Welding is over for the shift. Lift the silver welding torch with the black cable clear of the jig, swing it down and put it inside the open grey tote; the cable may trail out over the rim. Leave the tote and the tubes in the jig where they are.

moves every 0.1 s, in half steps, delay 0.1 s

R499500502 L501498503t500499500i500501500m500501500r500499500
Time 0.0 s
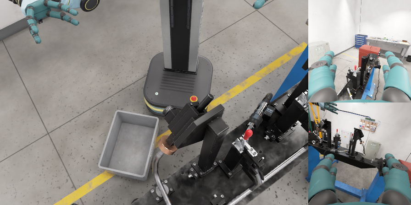C562 R410641392571507430433475430112t519434631i519566631m481566631r481434631e408687475 L554596350452507412412497548112t519566631i519434631m481434631r481566631e619647435

L497506503499500497500
L490516503498502495500t500499500i500501500m500501500r500499500
R501498503 L480540501494504487500t500497501i500505502m500505502r500495502
L468568500494506478500t500491503i500513504m500513504r500487504
L460594499493506469500t500494502i500509503m500509503r500491503
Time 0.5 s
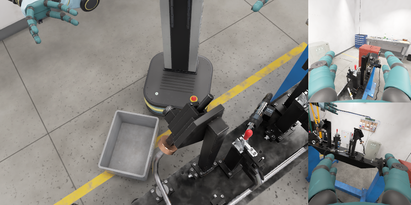C562 R410641392571507430433475430112t519434631i519566631m481566631r481434631e408687475 L553598350452507413412499548112t519564631i519436631m481436631r481564631e619648435

L455616500492504465500t500484503i500525503m500525503r500475503
L456628502494502461500t500503499i500497499m500497499r500503499e494540526
L462636504496500462500t500492501i500513501m500513501r500487501e495538530
L472638506500496461500t500506497i500489496m500489496r500511496e495534530
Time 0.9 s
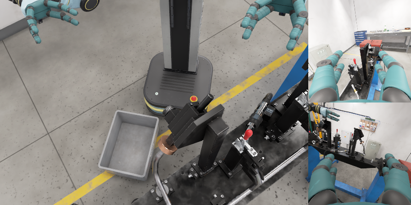C562 R410641392571507430433475430112t519434631i519566631m481566631r481434631e408687475 L546615349452512413415517550084t519553634i519453635m481453635r481547636e617656438

L482640508503494465500t500494500i500509500m500509500r500491500e493536534
L493640508507488466500t500504497i500491496m500491496r500509496e493534534
L502642512511484468500t500495500i500508500m500508500r500492500e491536535
L515640512514478471500t500485501i500522499m500522499r500478499e489536534
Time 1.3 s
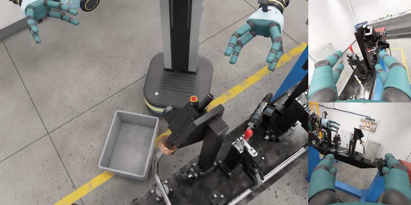C562 R410641392571507430433475430112t519434631i519566631m481566631r481434631e408687475 L543638350458522412419533547084t519553633i519452634m481452634r481548634e616662444

L522640515515476472500t500497500i500504500m500504500r500497500e485538533
L533636515518472475500t500493499i500508499m500508499r500492499e484538530
L539634515522468476500t500508497i500486497m500486497r500514497e481536527
L544628515526466478500t500507498i500486497m500486497r500513497e481532516
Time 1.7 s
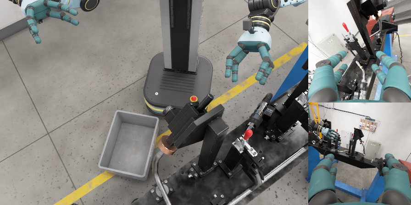C562 R410641392571507430433475430112t519434631i519566631m481566631r481434631e408687475 L546660351473534410419543540068t519545633i519461634m481461634r481539634e614668449

L546622514529468475500t500505499i500492498m500492498r500508498
L545610511534472475500t500501500i500496499m500496499r500504499
L542594508537474476500t500499500i500501500m500501500r500499500
L538576506539478477500t500497500i500504500m500504500r500496500
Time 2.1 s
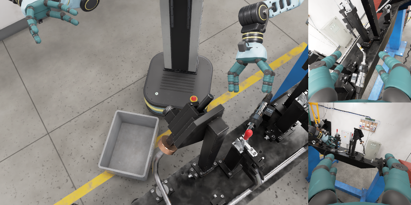C562 R410641392571507430433475430112t519434631i519566631m481566631r481434631e408687475 L553681353494549413419548533083t519551631i519451631m481451631r481549631e611672452

L535560503543482478500t500492501i500511501m500511501r500489501
L530542501545488479500t500494500i500508500m500508500r500492500
L527528498547492480500t500485499i500521498m500521498r500479498
L523514496548494482500t500501499i500496499m500497499r500504499
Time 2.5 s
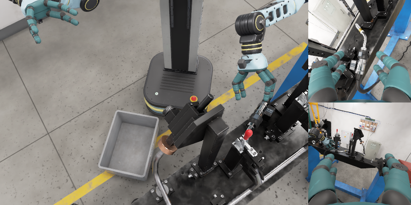C562 R410641392571507430433475430112t519434631i519566631m481566631r481434631e408687475 L559692354510567426421550535070t519544632i519458632m481458632r481542632e608674446

L519502495544496485500t500499500i500497500m500497500r500503500
L515494495537498489500t500506500i500489500m500489500r500511500
L510492497528500494500
L507494498517500496500i500496500r500504500
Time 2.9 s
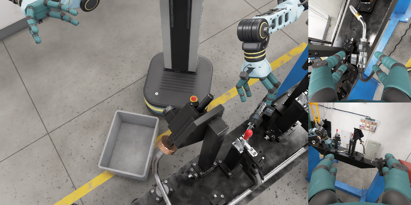C562 R410641392571507430433475430112t519434631i519566631m481566631r481434631e408687475 L563694353518581445425547545066t519542631i519459631m481459631r481541631e604674436

L504496501510500497500
hold
hold
hold
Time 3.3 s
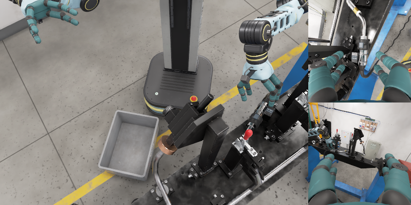C562 R410641392571507430433475430112t519434631i519566631m481566631r481434631e408687475 L564694353520585451426545549072t519544631i519455631m481456631r481545631e602673432

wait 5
L504504500502500501500
L508514497504500501500
L512528492510500502500e500496496
L516542487514500501500
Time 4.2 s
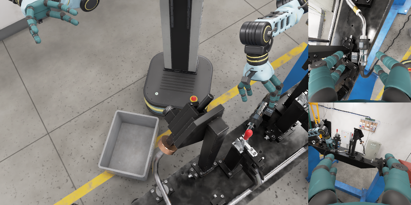C562 R410641392571507430433475430112t519434631i519566631m481566631r481434631e408687475 L564695352519586453425544550072t519544631i519455631m481456631r481545631e602673432

L521554480518500503500
L521562478518500503500
L519560479514500501500
L515554482
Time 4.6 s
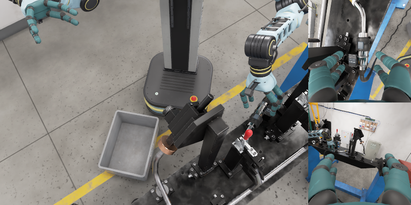C562 R410641392571507430433475430112t519434631i519566631m481566631r481434631e408687475 L567704349518590461425538554072t519544631i519455631m481456631r481545631e601673431

L512542485
L509534488
L506524491
L504516495
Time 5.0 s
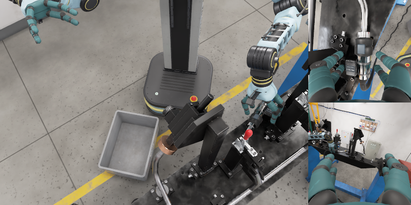C562 R410641392571507430433475430112t519434631i519566631m481566631r481434631e408687475 L569711347518591464425537555072t519544631i519455631m481456631r481545631e599674430

hold
hold
hold
Lt500494500i500505500m500505500r500495500
hold
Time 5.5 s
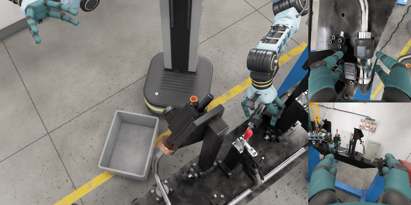C562 R410641392571507430433475430112t519434631i519566631m481566631r481434631e408687475 L569713346518591463425537555072t519544631i519455631m481456631r481545631e599675431

Lt500495500i500505500m500505500
Lt500495500i500505500m500505500r500495500
Lt500495500i500505500m500505500r500495500
Lt500495500i500505500m500505500r500495500
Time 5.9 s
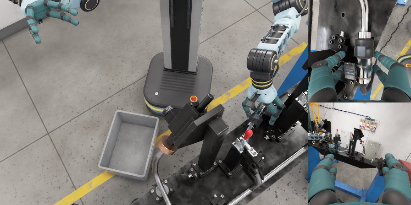C562 R410641392571507430433475430112t519434631i519566631m481566631r481434631e408687475 L569712346518591463425537555060t519537631i519461631m481461631r481540631e599675431

Lt500499500i500505500m500505500r500495500
Li500505500m500505500r500495500
Lt500501500i500505500m500500501r500495500
Li500505500m500499500r500495500
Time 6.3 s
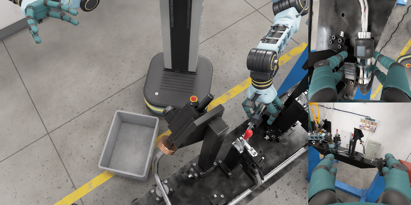C562 R410641392571507430433475430112t519434631i519566631m481566631r481434631e408687475 L569712346518591463425537555053t519536631i519466631m481465631r481534631e599675431

Li500505500r500495500
Li500505500r500499500
Li500505500
Li500505500
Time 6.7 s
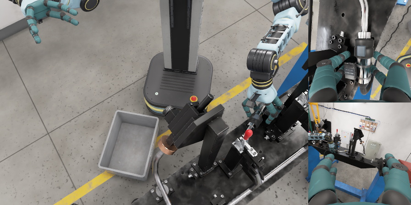C562 R410641392571507430433475430112t519434631i519566631m481566631r481434631e408687475 L569712346518591463425537555048t519536631i519472631m481464631r481531631e599675431

Li500506500
Li500506500
Li500506500
Li500506500
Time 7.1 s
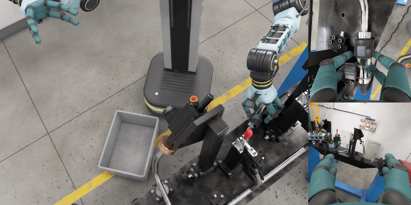C562 R410641392571507430433475430112t519434631i519566631m481566631r481434631e408687475 L569712346518591463425537555042t519536631i519478631m481464631r481531631e599675431

Li500506500
Li500506500
Lt500493499i500510496m500511499r500489498
Lt500479496i500527486m500530492r500470490
Lt500468490i500540472m500545481r500455478
Lt500467488i500542468m500547477r500453474
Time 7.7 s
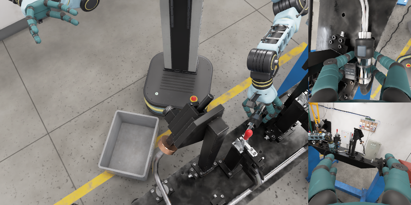C562 R410641392571507430433475430112t519434631i519566631m481566631r481434631e408687475 L569713346518591463425537555034t519534631i519484631m481467631r481529631e599675431

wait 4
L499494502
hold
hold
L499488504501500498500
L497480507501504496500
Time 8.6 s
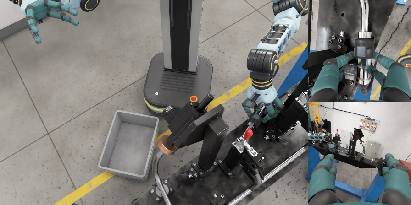C562 R410641392571507430433475430112t519434631i519566631m481566631r481434631e408687475 L569713346518591463425537555031t518533630i519485631m481468631r481528631e599675431

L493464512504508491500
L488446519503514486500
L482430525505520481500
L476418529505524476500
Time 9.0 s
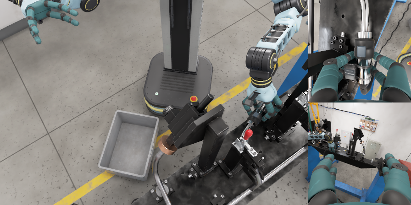C562 R410641391571507430433475430112t519434631i519566631m481566631r481434631e408687475 L569710347520591464428539558031t518533630i519485631m481468631r481528631e599674430

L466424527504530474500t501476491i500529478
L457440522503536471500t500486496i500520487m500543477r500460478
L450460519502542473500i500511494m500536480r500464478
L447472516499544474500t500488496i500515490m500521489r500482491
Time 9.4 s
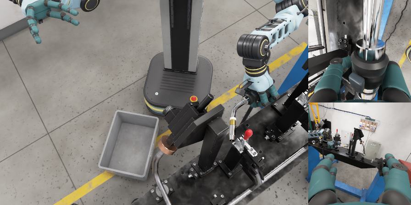C562 R410641392571507430433475430112t519434631i519566631m481566631r481434631e408687475 L564699350527588461444547568000t519516625i519507620m481489625r481506623e599671427

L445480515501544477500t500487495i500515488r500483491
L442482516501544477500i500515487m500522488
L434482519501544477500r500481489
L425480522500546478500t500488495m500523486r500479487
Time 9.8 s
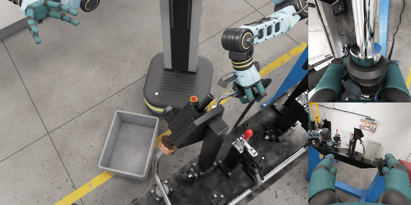C562 R410641392571507430433475430112t519434631i519566631m481566631r481434631e408687475 L556697352529583453468555578000t518516626i519507621m481489626r481507624e598670424

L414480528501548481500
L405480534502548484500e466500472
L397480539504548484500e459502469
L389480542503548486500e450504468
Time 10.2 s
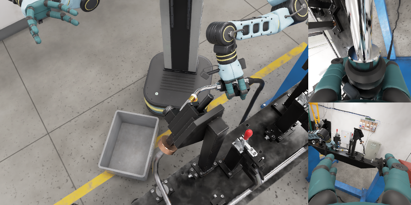C562 R410641392571507430433475430112t519434631i519566631m481566631r481434631e408687475 L543695355526579445495558581000t518516626i519507621m481489626r481507624e594671421

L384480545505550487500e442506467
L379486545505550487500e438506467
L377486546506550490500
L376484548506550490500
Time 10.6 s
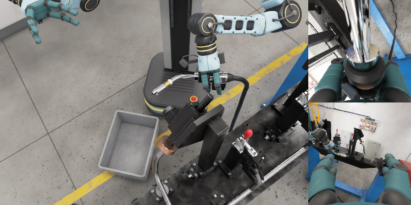C562 R410641392571507430433475430112t519434631i519566631m481566631r481434631e408687475 L525693360516578440521557579000t518516626i519507621m481489626r481507624e586672416

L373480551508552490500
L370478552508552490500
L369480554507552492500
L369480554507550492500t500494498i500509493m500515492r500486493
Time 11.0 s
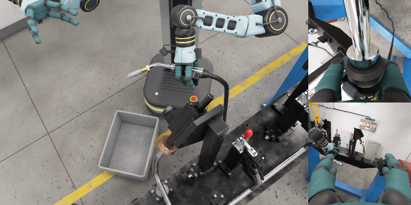C562 R410641392571507430433475430112t519434631i519566631m481566631r481434631e408687475 L504691367503579439544554572000t518516626i519507621m481489626r481507624e574673412

L369478554507552492500t500500501i500501499m500507497r500494498
L369478554507552492500t500507502i500493503m500498500r500503502e407480479
L369478554507552492500t500513503i500485506m500489502r500511504e406474482
L369478554507550492500t500516503i500481508m500482504r500516505e404472488
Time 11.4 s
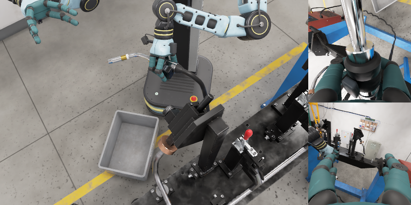C562 R409641392571507430433475430112t519434631i519566631m481566631r481434631e408687475 L483689375490581442564550558000t518518628i519505621m481488627r481510626e560672409

L369478554507550492500t500499500i500501500m500502500r500493498e403470494
L369478554507550492500t500481494i500524485m500525489r500469485
L369476554507550492500t500473489i500534473m500536480r500457475
L372478553507550494500t500482492i500528478m500527484r500463478
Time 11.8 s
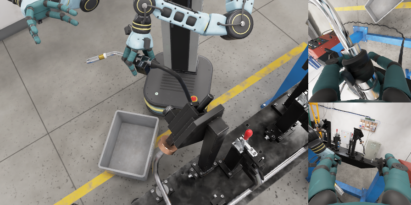C562 R409642392571507430433475430112t519434631i519566631m481566631r481434631e408687475 L461687382479583448579546540009t518521628i519496626m481485628r481520629e545668408

L379478551505546493500t500493497i500514489m500519489r500477487
L390480545504542495500t500500501i500506496m500511495r500487495
L414480537504534495500t500506503i500499501m500502500r500496500
L440484528503524497500t500512504i500491505m500493503r500504504
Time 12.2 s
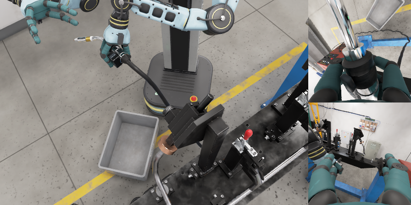C562 R409642392571507430433475430112t519434631i519566631m481566631r481434631e408687475 L441686390470585457588542521000t518515626i519504621m481489626r481510624e530662410

L469486518t500516504i500484508m500484504r500512505
L489488511501508498500t500501500i500500499m500502499r500495498
Lt500483493i500522484m500523488r500472485
Lt501475490i500532475m500533481r500461477
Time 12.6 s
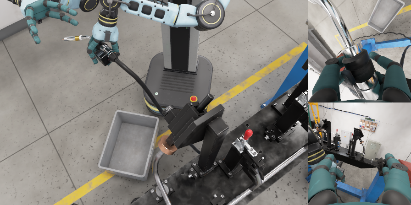C562 R409642392571507430433475430112t519434631i519566631m481566631r481434631e408687475 L432685393466586461590541513020t518528630i519492628m481480629r481522630e524660412

Li500527479m500526484r500466479
L503492503t500494498i500515489m500519490r500477488
Lt500500501i500507496m500511496r500486495
R503498503 Lt500507503i500499501m500502500r500494500
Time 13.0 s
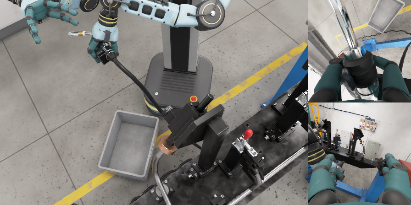C562 R409641392571507430433475430112t519434631i519566631m481566631r481434631e408687475 L432684393466586461590542512000t519514625i519504621m481489626r481510624e524660412

Lt500512503i500492504m500493502r500502502
Lt500517504i500484507m500484504r500511504
Lt500499500i500503498m500505498r500491497
Lt500481493i500524483m500526487r500470484
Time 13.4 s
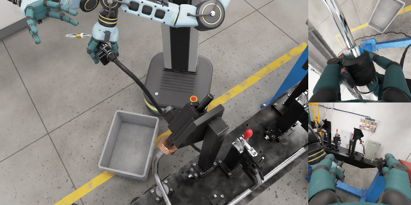C562 R409642392571507430433475430112t519434631i519566631m481566631r481434631e408687475 L432685393466586461590542512015t519526629i519495626m481482629r481518629e524660412

Lt500475489i500532475m500533481r500462477
Lt500485493i500526480m500525485r500467480
Lt500495499i500514490m500518490r500478489
Lt500501501i500507496m500510495r500487495
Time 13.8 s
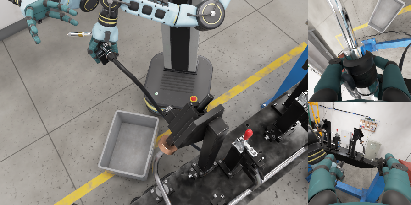C562 R409642392571507430433475430112t519434631i519566631m481566631r481434631e408687475 L432684393466586461590542512000t519513625i519504621m481489626r481510624e525660412

L505494504t500507503i500499501m500501500r500495500
R503502503 L504498506t500513504i500491505m500492503r500504503
R503510503e499512497 L504504506t500512503i500491504m500492502r500504502e494502498
R503520503e499522497 L505512504t500494498i500510494m500512495r500485493e494512498
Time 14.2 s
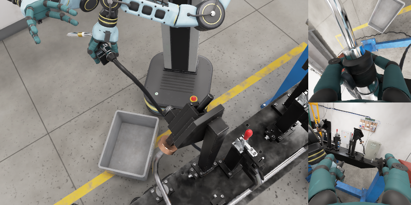C562 R409642392571507430433475430112t519434631i519566631m481566631r481434631e408687475 L432685393466586461590542513005t519521628i519500623m481486628r481514627e525660412

R503528503e499532497 L505520504t500478490i500528478m500530482r500466479e494522498
R503536503e499540497 L503530503t500479491m500528484e494532500
R505544504e499546497 L503538503t500490495i500520484m500523486r500471483e494540500
R505552504e500554500 L503548503t500497500i500512492m500516492r500482492e494546500
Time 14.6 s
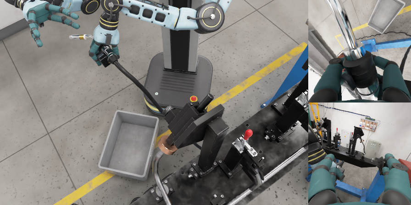C562 R409646392571507430433475430112t519434631i519566631m481566631r481434631e408691475 L432689393466586461590542513000t519514625i519504621m481489626r481510624e525664411

R505560504e502558501 L505554504t500503502i500504498m500507497r500490497e496552500
R503564503e503560503 L505558504t500509503i500497502m500498500r500498501e497554501
R503564503e502558501 L505556504t500514504i500489505m500489503r500506503e497554501
R503560503e502558501 L505554504t500510503i500492504m500492502r500504502e496552500
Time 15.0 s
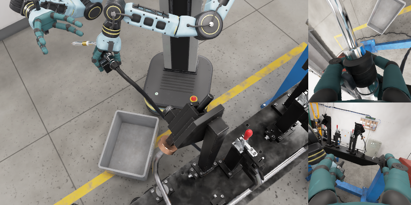C562 R409655392571507430433475430112t519434631i519566631m481566631r481434631e409700475 L432698393466586461590541513000t519518627i519502622m481487627r481512626e525673412

R503556503e501556498 L505550504t500492498i500511493m500513495r500483493e496552500
R504554501e499556497 L505548504t500476490i500530477m500531482r500465479e496550500
R504554501e498556499 L502548505m500528483e494550500
R503554503e498556499 L502548505t500490495i500522482m500523486r500470482e494550500
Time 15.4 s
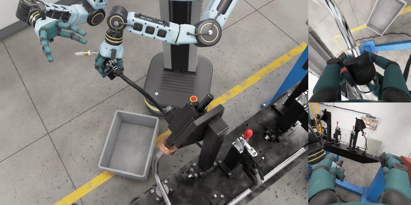C562 R409665392571507430433475430112t519434631i519566631m481566631r481434631e409709476 L432708393466586461590542513000t519515626i519500623m481488626r481515627e525682412

R503554503e498556499 L503548503t500495498i500515489m500518490r500479489e494550500
R503554503e499556497 L503548503t500501501i500507495m500510496r500487496e496550500
R503552503e499556497 L505548504t500508503i500499500m500501500r500495500e496550500
R503552503e499556497 L505546504t500513504i500492504m500492503r500503503e496550500
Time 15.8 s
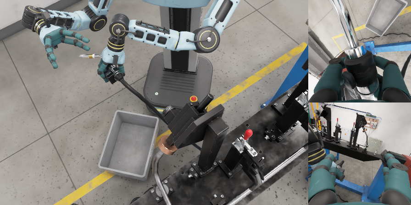C562 R409674392571507430433475430112t519434631i519566631m481566631r481434631e409718476 L432717393466586461590541513000t519514626i519503622m481489626r481511625e525691412

R503554503e498556499 L505548504t500517504i500484507m500483504r500512504e496550500
R503554503e498556499 L503548503t500504501i500498502m500497501r500499500e496550500
R504554501e498556499 L503548503t500485495i500520488m500520491r500476489e496550500
R504552501e499556497 L503546503t500473489i500535473m500536480r500459476e494550500
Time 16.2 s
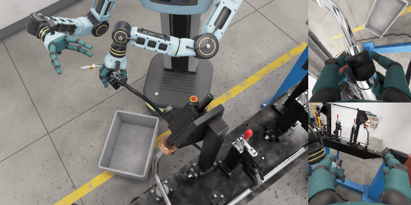C562 R409683392571507430433475430112t519434631i519566631m481566631r481434631e409727476 L432726393466586461590541512024t519529630i519489629m481478630r481523630e525700412

R503556503e501556498 L503548503t500480491i500532474m500529483r500463478e496552500
R503556503e501556498 L503550503t500491497i500527479m500523487r500467482e496550500
R503554503e500556500 L503550503i500521484r500475486e496550500
R504552501e498554499 L505548504t500492497i500520485r500477487e496550499
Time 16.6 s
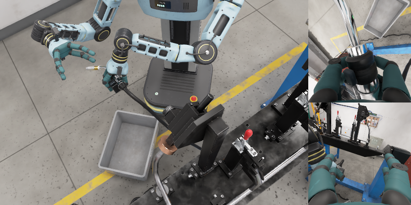C562 R409692392571507430433475430112t519434631i519566631m481566631r481434631e409736476 L432735393466586461590542513000t519513625i519502622m481489626r481510624e525709412

R504550501e498554499 L505546504e496550499
R503550503e499554497 L505544504e496548499
R503550503e499554497 L503544503i500520483r500477487e494548500
R503554503e501556498 L503548503e496550500
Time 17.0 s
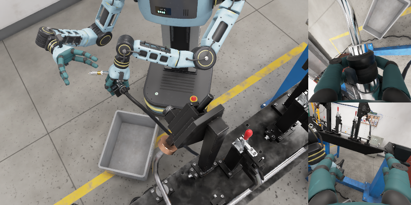C562 R409701392571507430433475430112t519434631i519566631m481566631r481434631e409745476 L432744393466586461590541512000t519513625i519502623m481489626r481509624e525718412

R503554503e498556499 L503548503e496550500
R503556503e500556500 L503550503t500497499i500514489m500515492r500483492e496552500
R503552503e498554499 L503546503t500504502i500506495m500507497r500491498e496550500
R504552501e499554497 L503546503t500510504i500498500m500498501r500499502e496550500
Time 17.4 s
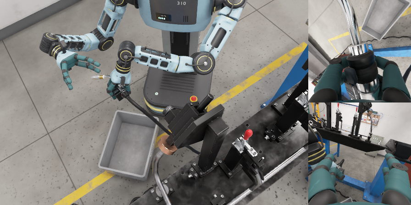C562 R409710392571507430433475430112t519434631i519566631m481566631r481434631e409754476 L432753393466586461590541512000t519513625i519502623m481489626r481510624e525726412

R504552501e499554497 L503548503t500515504i500490504m500488503r500508504e496550499
R502552501e499556497 L503548503t500505501i500500499m500499500r500497500e496550499
R501554503e498556499 L503550503t500487495i500518487m500519491r500478489e496552499
R501554503e498556499 L503548503t500477491i500530477m500531483r500465479e496552500
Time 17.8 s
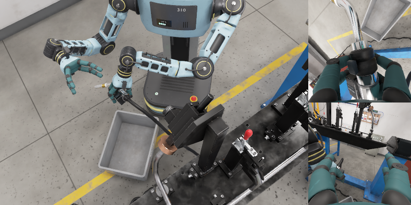C562 R409718392571507430433475430112t519434631i519566631m481566631r481434631e409763476 L432761393466586461590541512015t519526629i519494627m481482628r481518629e525735412

R503554503e500556500 L503548503m500527485r500469481e496552500
R503554503e500556500 L503550503t499487495i500523482r500476486e496552500
R504554501e501556498 L504550501i500517488r500483491e496552499
R504554501e501556498 L504550501e498552499
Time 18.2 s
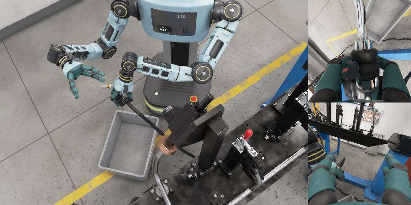C562 R409727392571507430433475430112t519434631i519566631m481566631r481434631e409772476 L432770393466586461590541512000t519514626i519504621m481491625r481505623e525744412

R504552501e499556497 L503548503t500490496r500484492e496552499
R503548503e497554497 L503544503i500517487e496552499
R501542503e493552495 L503536503e494548498
R501534503e493542495 L503528503r500485492e494538498
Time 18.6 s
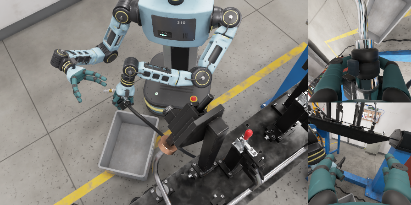C562 R409736392571507430433475430112t519434631i519566631m481566631r481434631e409781475 L432779393466586461590541512000t518515626i519505622m481491625r481504623e524753412

R502524501e497530497 L503518503t500489495r500487493e496528499
R504514501e499518497 L503510503e497516501
Lr500488494
hold
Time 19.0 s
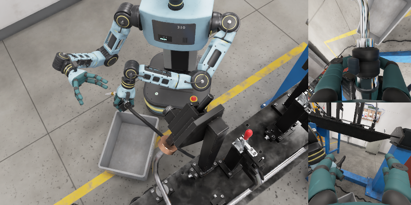C562 R409741392571507430433475430112t519434631i519566631m481566631r481434631e408786475 L432784393467586461591541512000t518515626i519505622m481491625r481503623e524758411

Lr500489494
Lt500488495
hold
Lm500521486
hold
R501502503 L504498501r500489495
R501508503e500510500 L504504501e498506499
R502518501e500518500 L504512501e498516499
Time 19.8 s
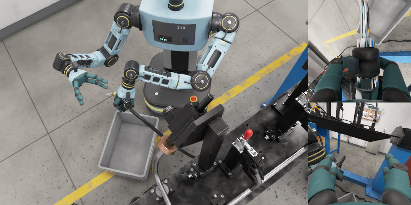C562 R409741392571507430433475430112t519434631i519566631m481566631r481434631e408787475 L432784393467586461591541512000t518515626i519505622m481491625r481503623e524759411

R502528501e498530499 L503522503e498526499
R504536501e498540499 L503532503r499490495e498536499
R503546503e498548499 L503542503i499516488r499490495e498546499
R503554503e502556501 L503550503r499491495e497554501
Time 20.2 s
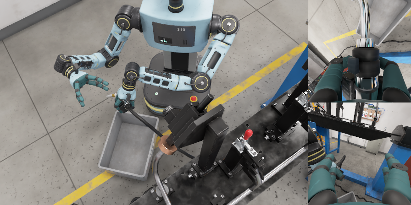C562 R409746392571507430433475430112t519434631i519566631m481566631r481434631e408791475 L432788393467586461591541512000t518515626i519505622m481492625r481502623e524763411

R502564501e504560501 L502560501t500488494e499558502
R502566501e505560504 L502562501m499520487r499492496e499560502
R502562501e503558503 L504558501t501487494r499493497e500558500
R504556501e502556501 L504552501i499515488m499518488r499493497e500556500
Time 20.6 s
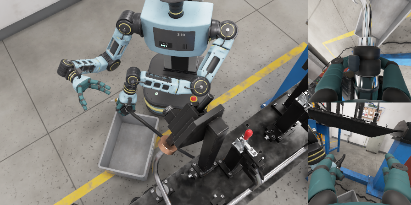C562 R409755392571507430433475430112t519434631i519566631m481566631r481434631e409800475 L432798393467586460591540511000t518516626i519506622m481493624r481502623e524772412

R504554501e500556500 L503550503i499514488m499518489r499493497e500554500
R504554501e500556500 L503550503i499514488r499493496e498554499
R501556503e500556500 L503552503i499514488r499493496e500556500
R501554503e500556500 L504550501m499517489r499493497e500554500
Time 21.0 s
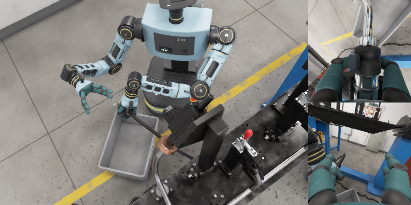C562 R409765392571507430433475430112t519434631i519566631m481566631r481434631e409809476 L432807393467586460591540511000t519516626i519506622m481494624r481502623e524781412

R501552503e499554497 L504548501m499517489r499493497e500554500
R502552501e500556500 L504550501m499517489r499493497e500554500
R502552501e500556500 L504550501t499486493i499514489m499517489r499494497e500556500
R502552501e498556499 L503550503i499514489m499517489r499494497e500556500
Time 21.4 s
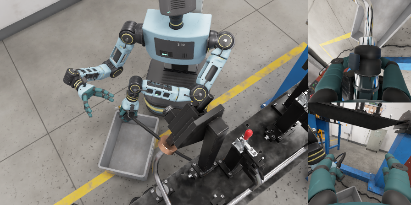C562 R409774392571507430433475430112t519434631i519566631m481566631r481434631e409818476 L432816393467586460591540511000t519516626i519506622m481494624r481501624e524790412

R502556501e500558500 L501552503i499514489m499517489r499494497e500556500
R502554501e500558500 L501550503i499514489m499517490r499494497e500556500
R502554501e500556500 L502548501i499514489m499517490r499494497e500556500
R504552501e500556500 L504546501t501485493i499514489m499516490r499494497e500556500
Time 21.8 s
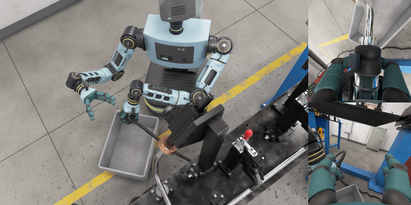C562 R409783392571507430433475430112t519434631i519566631m481566631r481434631e409827476 L432825393467586460591540511000t518516626i519506622m481494623r481501624e524798412

R504554501e500556500 L504550501i499514489m499516490r499494497e500558500
R501554503e500556500 L503550503i499514489m499516490r499494497e500558500
R501556503e500556500 L502552501i499514489m499516490r499494497e500558500
R501552503e501556498 L501550503i499514489m499516491r499494497e500556500
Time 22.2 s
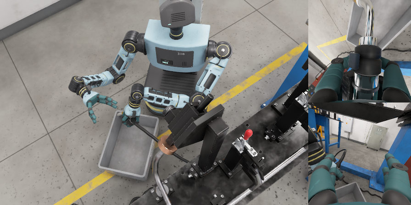C562 R409791392571507430433475430112t519434631i519566631m481566631r481434631e409836476 L432834393467586460591540510000t519516626i519506622m481494623r481501624e524807412

R502554501e501556498 L502550501i499514489m499515491r499494497e500556500
R502554501e500556500 L503550503i499514489m499515491r499494497e500556500
R502554501e500556500 L504550501i499513489m499515491r499494497e502558501
R502554501e500556500 L504550501i499513489m499515491r499494497e502558501
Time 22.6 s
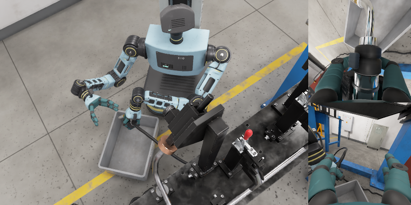C562 R409800392571507430433475430112t519434631i519566631m481566631r481434631e409845475 L432843393467586460591540510000t519516626i519506622m481495623r481501624e524816412

R502550501e498556499 L504548501r499494497e500556500
R502554501e500556500 L502550501i499513490m499515492r499494497e500558500
R502554501e500556500 L501550503i499513490m499515492r499494497e500556500
R502554501e500556500 L501550503i499513490m499515492r499494497e500556500
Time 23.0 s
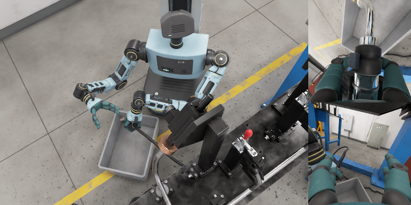C562 R409809392571507430433475430112t519434631i519566631m481566631r481434631e409853475 L432852393467586460591539510000t519516626i519506622m481495623r481501624e524825412

R502552501e500556500 L503550503t500484492i499513490m499515491r499494497e500556500
R502552501e500556500 L504548501i499513490m499515491r499495497e500556500
R502548501e499554497 L504544501i499513490m499515491r499495497e500556500
R501542503e495552496 L502536501i499513490m499515492r499495497e498552499
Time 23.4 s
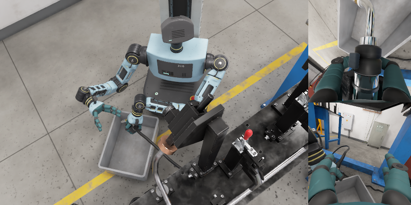C562 R409818392571507430433475430112t519434631i519566631m481566631r481434631e409862475 L432861393467586460591539510000t519516626i519506622m481495623r481501624e524834412

R501532503e495542496 L502526501i499513490m499515492r499495497e498542499
R501520503e497530497 L501516503i499513490m499515492r499495497e498528499
R502510501 Li499513490m499515492r499495497
Li499513490m499515492r499495497
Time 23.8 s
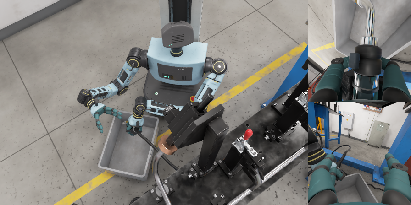C562 R409824392571507430433475430112t519434631i519566631m481566631r481434631e408869475 L432867393467586460591539510000t519516626i519506622m481495623r481501624e524841411

Li499513490m499515492r499495497
Li499513490m499515492r499495497
Li499513490m499514492r499495497
Li499513490m499514492r499495497
Li499513490m499514492r499495497
L502502501i499513490m499514492r499495497
L502510501505494504500i499513490m499514492r499495497
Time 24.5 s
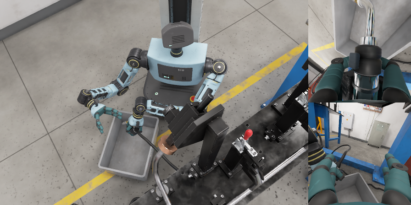C562 R409825392571507430433475430112t519434631i519566631m481566631r481434631e408870475 L432867393467586460591539510000t519516626i519506622m481494623r481501624e524841411

L501530503507490505500i499513490m499514492r499495497
L501552503508486507500t500484491i499513490m499514492r499495497
L500574504509482510500i499512490m499514492r499495497
L500590504509480510500i499512491m499514493r499495498
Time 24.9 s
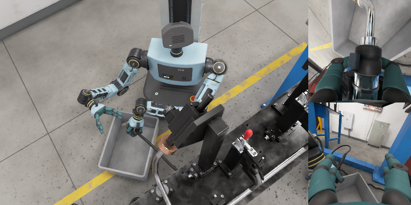C562 R409825392571507430433475430112t519434631i519566631m481566631r481434631e408870475 L432873393468586460591540513000t519516626i519506622m481495623r481501624e524843412

L500596504509480510500i499512491m499514493r499495498
L500596504509480510500m499514493r499495498
L500590506509482510500i499512491m499514492r499495497
L500584506509484510500i499512492r499495497
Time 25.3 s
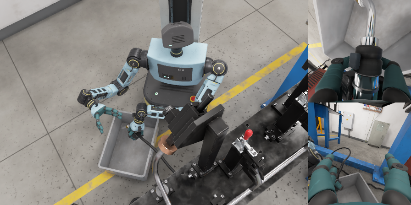C562 R409825392571507430433475430112t519434631i519566631m481566631r481434631e408870475 L432888393468586459588543522000t519516625i519507621m481494623r481501624e525849416

L500578506507486509500i499512492r499495497
L500574504508486507500
L500568504506488507500
L500562504506488507500
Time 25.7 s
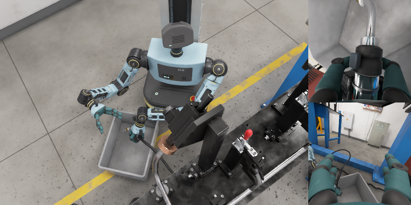C562 R409825392571507430433475430112t519434631i519566631m481566631r481434631e408870475 L431902394468586459585544527000t519517625i519507622m481494623r481501624e525854420

L502554505506490507500e500510511
L502548505e500500500
L503536503e500496496
L501524503e501498498
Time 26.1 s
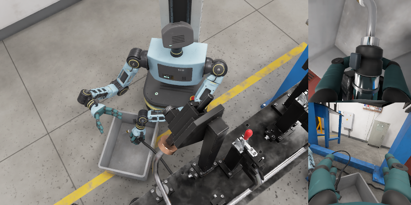C562 R409825392571507430433475430112t519434631i519566631m481566631r481434631e408870475 L431911394468586459584545529000t519517625i519507622m481494623r481501624e524856422

L501512503t500491496i500506496m500507497r500498499e503500499
Lt500499500i500499500m500501500r500501500
Lt500502500i500498500m500498500r500502500
Lt500502500i500495501m500498500r500504501
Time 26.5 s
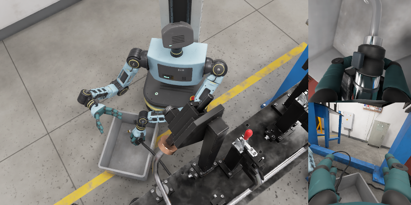C562 R409825392571507430433475430112t519434631i519566631m481566631r481434631e408870475 L431914394468586459584545530000t519521627i519507621m481490624r481502624e524855422

Lt500507501i500480505m500491502r500519504
Lt500523503i500452508m500472505r500534506
Lt500527502i500444505m500466505r500532505
Lt499523500m500468502r500523502
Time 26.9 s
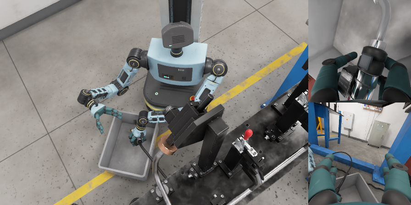C562 R410825392571507430433475430112t519434631i519566631m481566631r481434631e408870475 L431914394468586459583546531048t519541630i519477629m481471629r481524630e524855422

L502500501t499514500i500486501m500479500r500513501
Lt500501500i500502501m500499500
Lt500495501i500507502m500508501
Lt500492501
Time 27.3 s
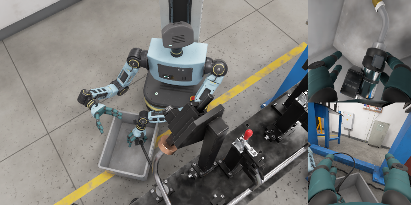C562 R410825392571507430433475430112t519434631i519566631m481566631r481434631e408870475 L431914394468586460583546532087t518557630i519454630m481450630r481541631e524855422

Lt500493501r500501500
Lt500493501
Lt500494501
Lt500494501m500501500
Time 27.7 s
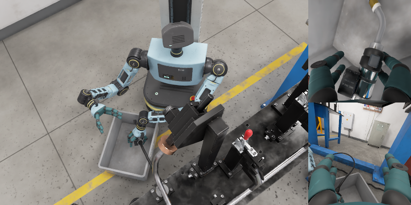C562 R409825392571507430433475430112t519434631i519566631m481566631r481434631e408870475 L431914394468586460583546532078t518551631i519457631m481456631r481542631e524855422

Lt500487501i500517499m500517499r500483499
Lt500475498i500537492m500537492r500463491
Lt500465494i500549482m500548483r500451482
Lt500475497i500528490m500528492r500473490
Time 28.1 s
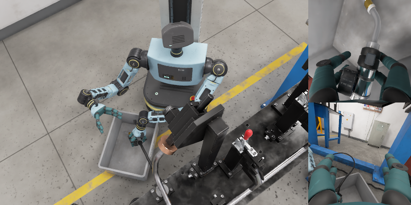C562 R409825392571507430433475430112t519434631i519566631m481566631r481434631e408870475 L431914394468586460583546532045t518542631i519481628m481471630r481520628e524855422

Lt500487499i500499501m500516497r500496499
Lt500498501i500484506m500502501r500512504
Lt500503501i500479506m500496502r500517504
Lt501504500i500480504m500492501r500516503
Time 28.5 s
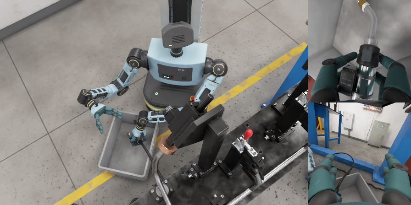C562 R409825392571507430433475430112t519434631i519566631m481566631r481434631e408870475 L431914394468586460583546531038t518538632i519484628m481473630r481520629e524855422

Lt501505500i500485502m500491501
Lt500504500i500489501m500492501r500507501
Lt500503500i500492500r500506500
Lt500497499i500490500m500493500r500510500
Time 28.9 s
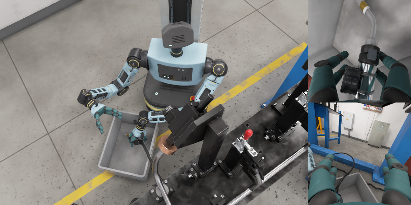C562 R410825392571507430433475430112t519434631i519566631m481566631r481434631e408870475 L431914394468586460583546532064t518546632i519466631m481463631r481534631e524855422

hold
Lt500495499
Lt500495500
hold
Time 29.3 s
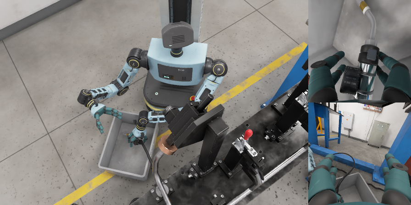C562 R409825392571507430433475430112t519434631i519566631m481566631r481434631e408870475 L431914394468586460583546532070t518544631i519458631m481458631r481542631e524855422

hold
hold
L502494501t500499500i500498500m500497500r500502500
L503486503t500503500i500495500m500495500r500505500
L505474504
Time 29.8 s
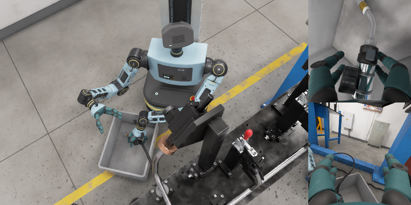C562 R409825392571507430433475430112t519434631i519566631m481566631r481434631e408870475 L431914394468586460583546532069t518543631i519457631m481457631r481543631e524855422

L506462507t501503501
L509450510
L510440513
L512430513t500499500
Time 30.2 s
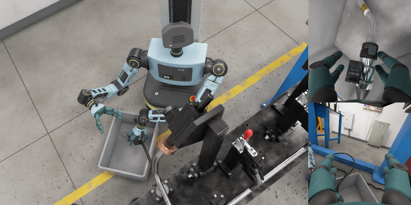C562 R409825392571507430433475430112t519434631i519566631m481566631r481434631e408870475 L432909395468586460583546532079t519549631i519453631m481453631r481547631e526855420

L512420513
L512406513
L512394513
L512382513
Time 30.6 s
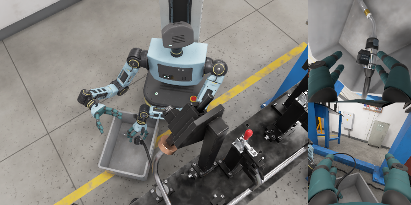C562 R410825392571507430433475430112t519434631i519566631m481566631r481434631e408870475 L434897398467586460582546532078t519547631i519453631m481453631r481548631e528854417

L512374513e491460475
L511376511
L511388511
L508414507
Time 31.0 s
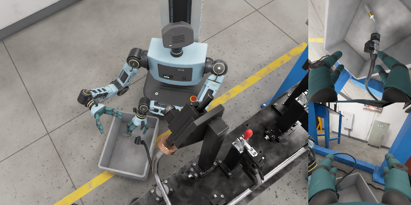C562 R410825392571507430433475430112t519434631i519566631m481566631r481434631e408870475 L436878400467586460582546532078t519548631i519453631m481453631r481548631e528849413

L506438507
hold
L501482503
hold
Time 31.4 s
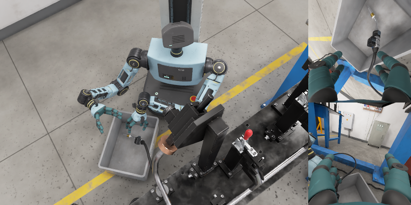C562 R410825392571507430433475430112t519434631i519566631m481566631r481434631e408870475 L437867401468586460582546533078t519548631i519453631m481453631r481548631e526845412

hold
hold
hold
hold
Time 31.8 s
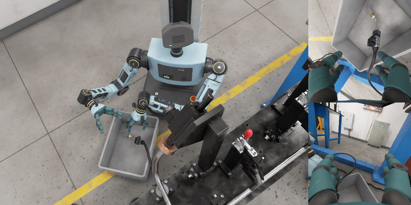C562 R410825392571507430433475430112t519434631i519566631m481566631r481434631e408870475 L437866401468586460583546533078t519548631i519453631m481453631r481548631e526844412

hold
L500500500
hold
hold
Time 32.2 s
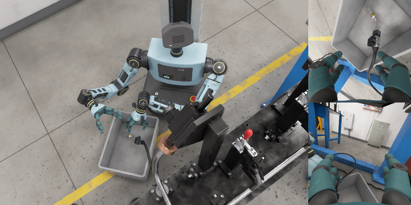C562 R410825392571507430433475430112t519434631i519566631m481566631r481434631e408870475 L437866401468586460583546533078t519548631i519453631m481453631r481548631e526844412

L502500501
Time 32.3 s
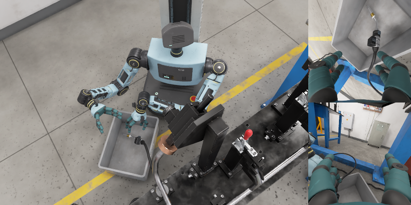C562 R410825392571507430433475430112t519434631i519566631m481566631r481434631e408870475 L437866401468586460583546533078t519548631i519453631m481453631r481548631e526844412

hold
hold
hold
hold
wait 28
done
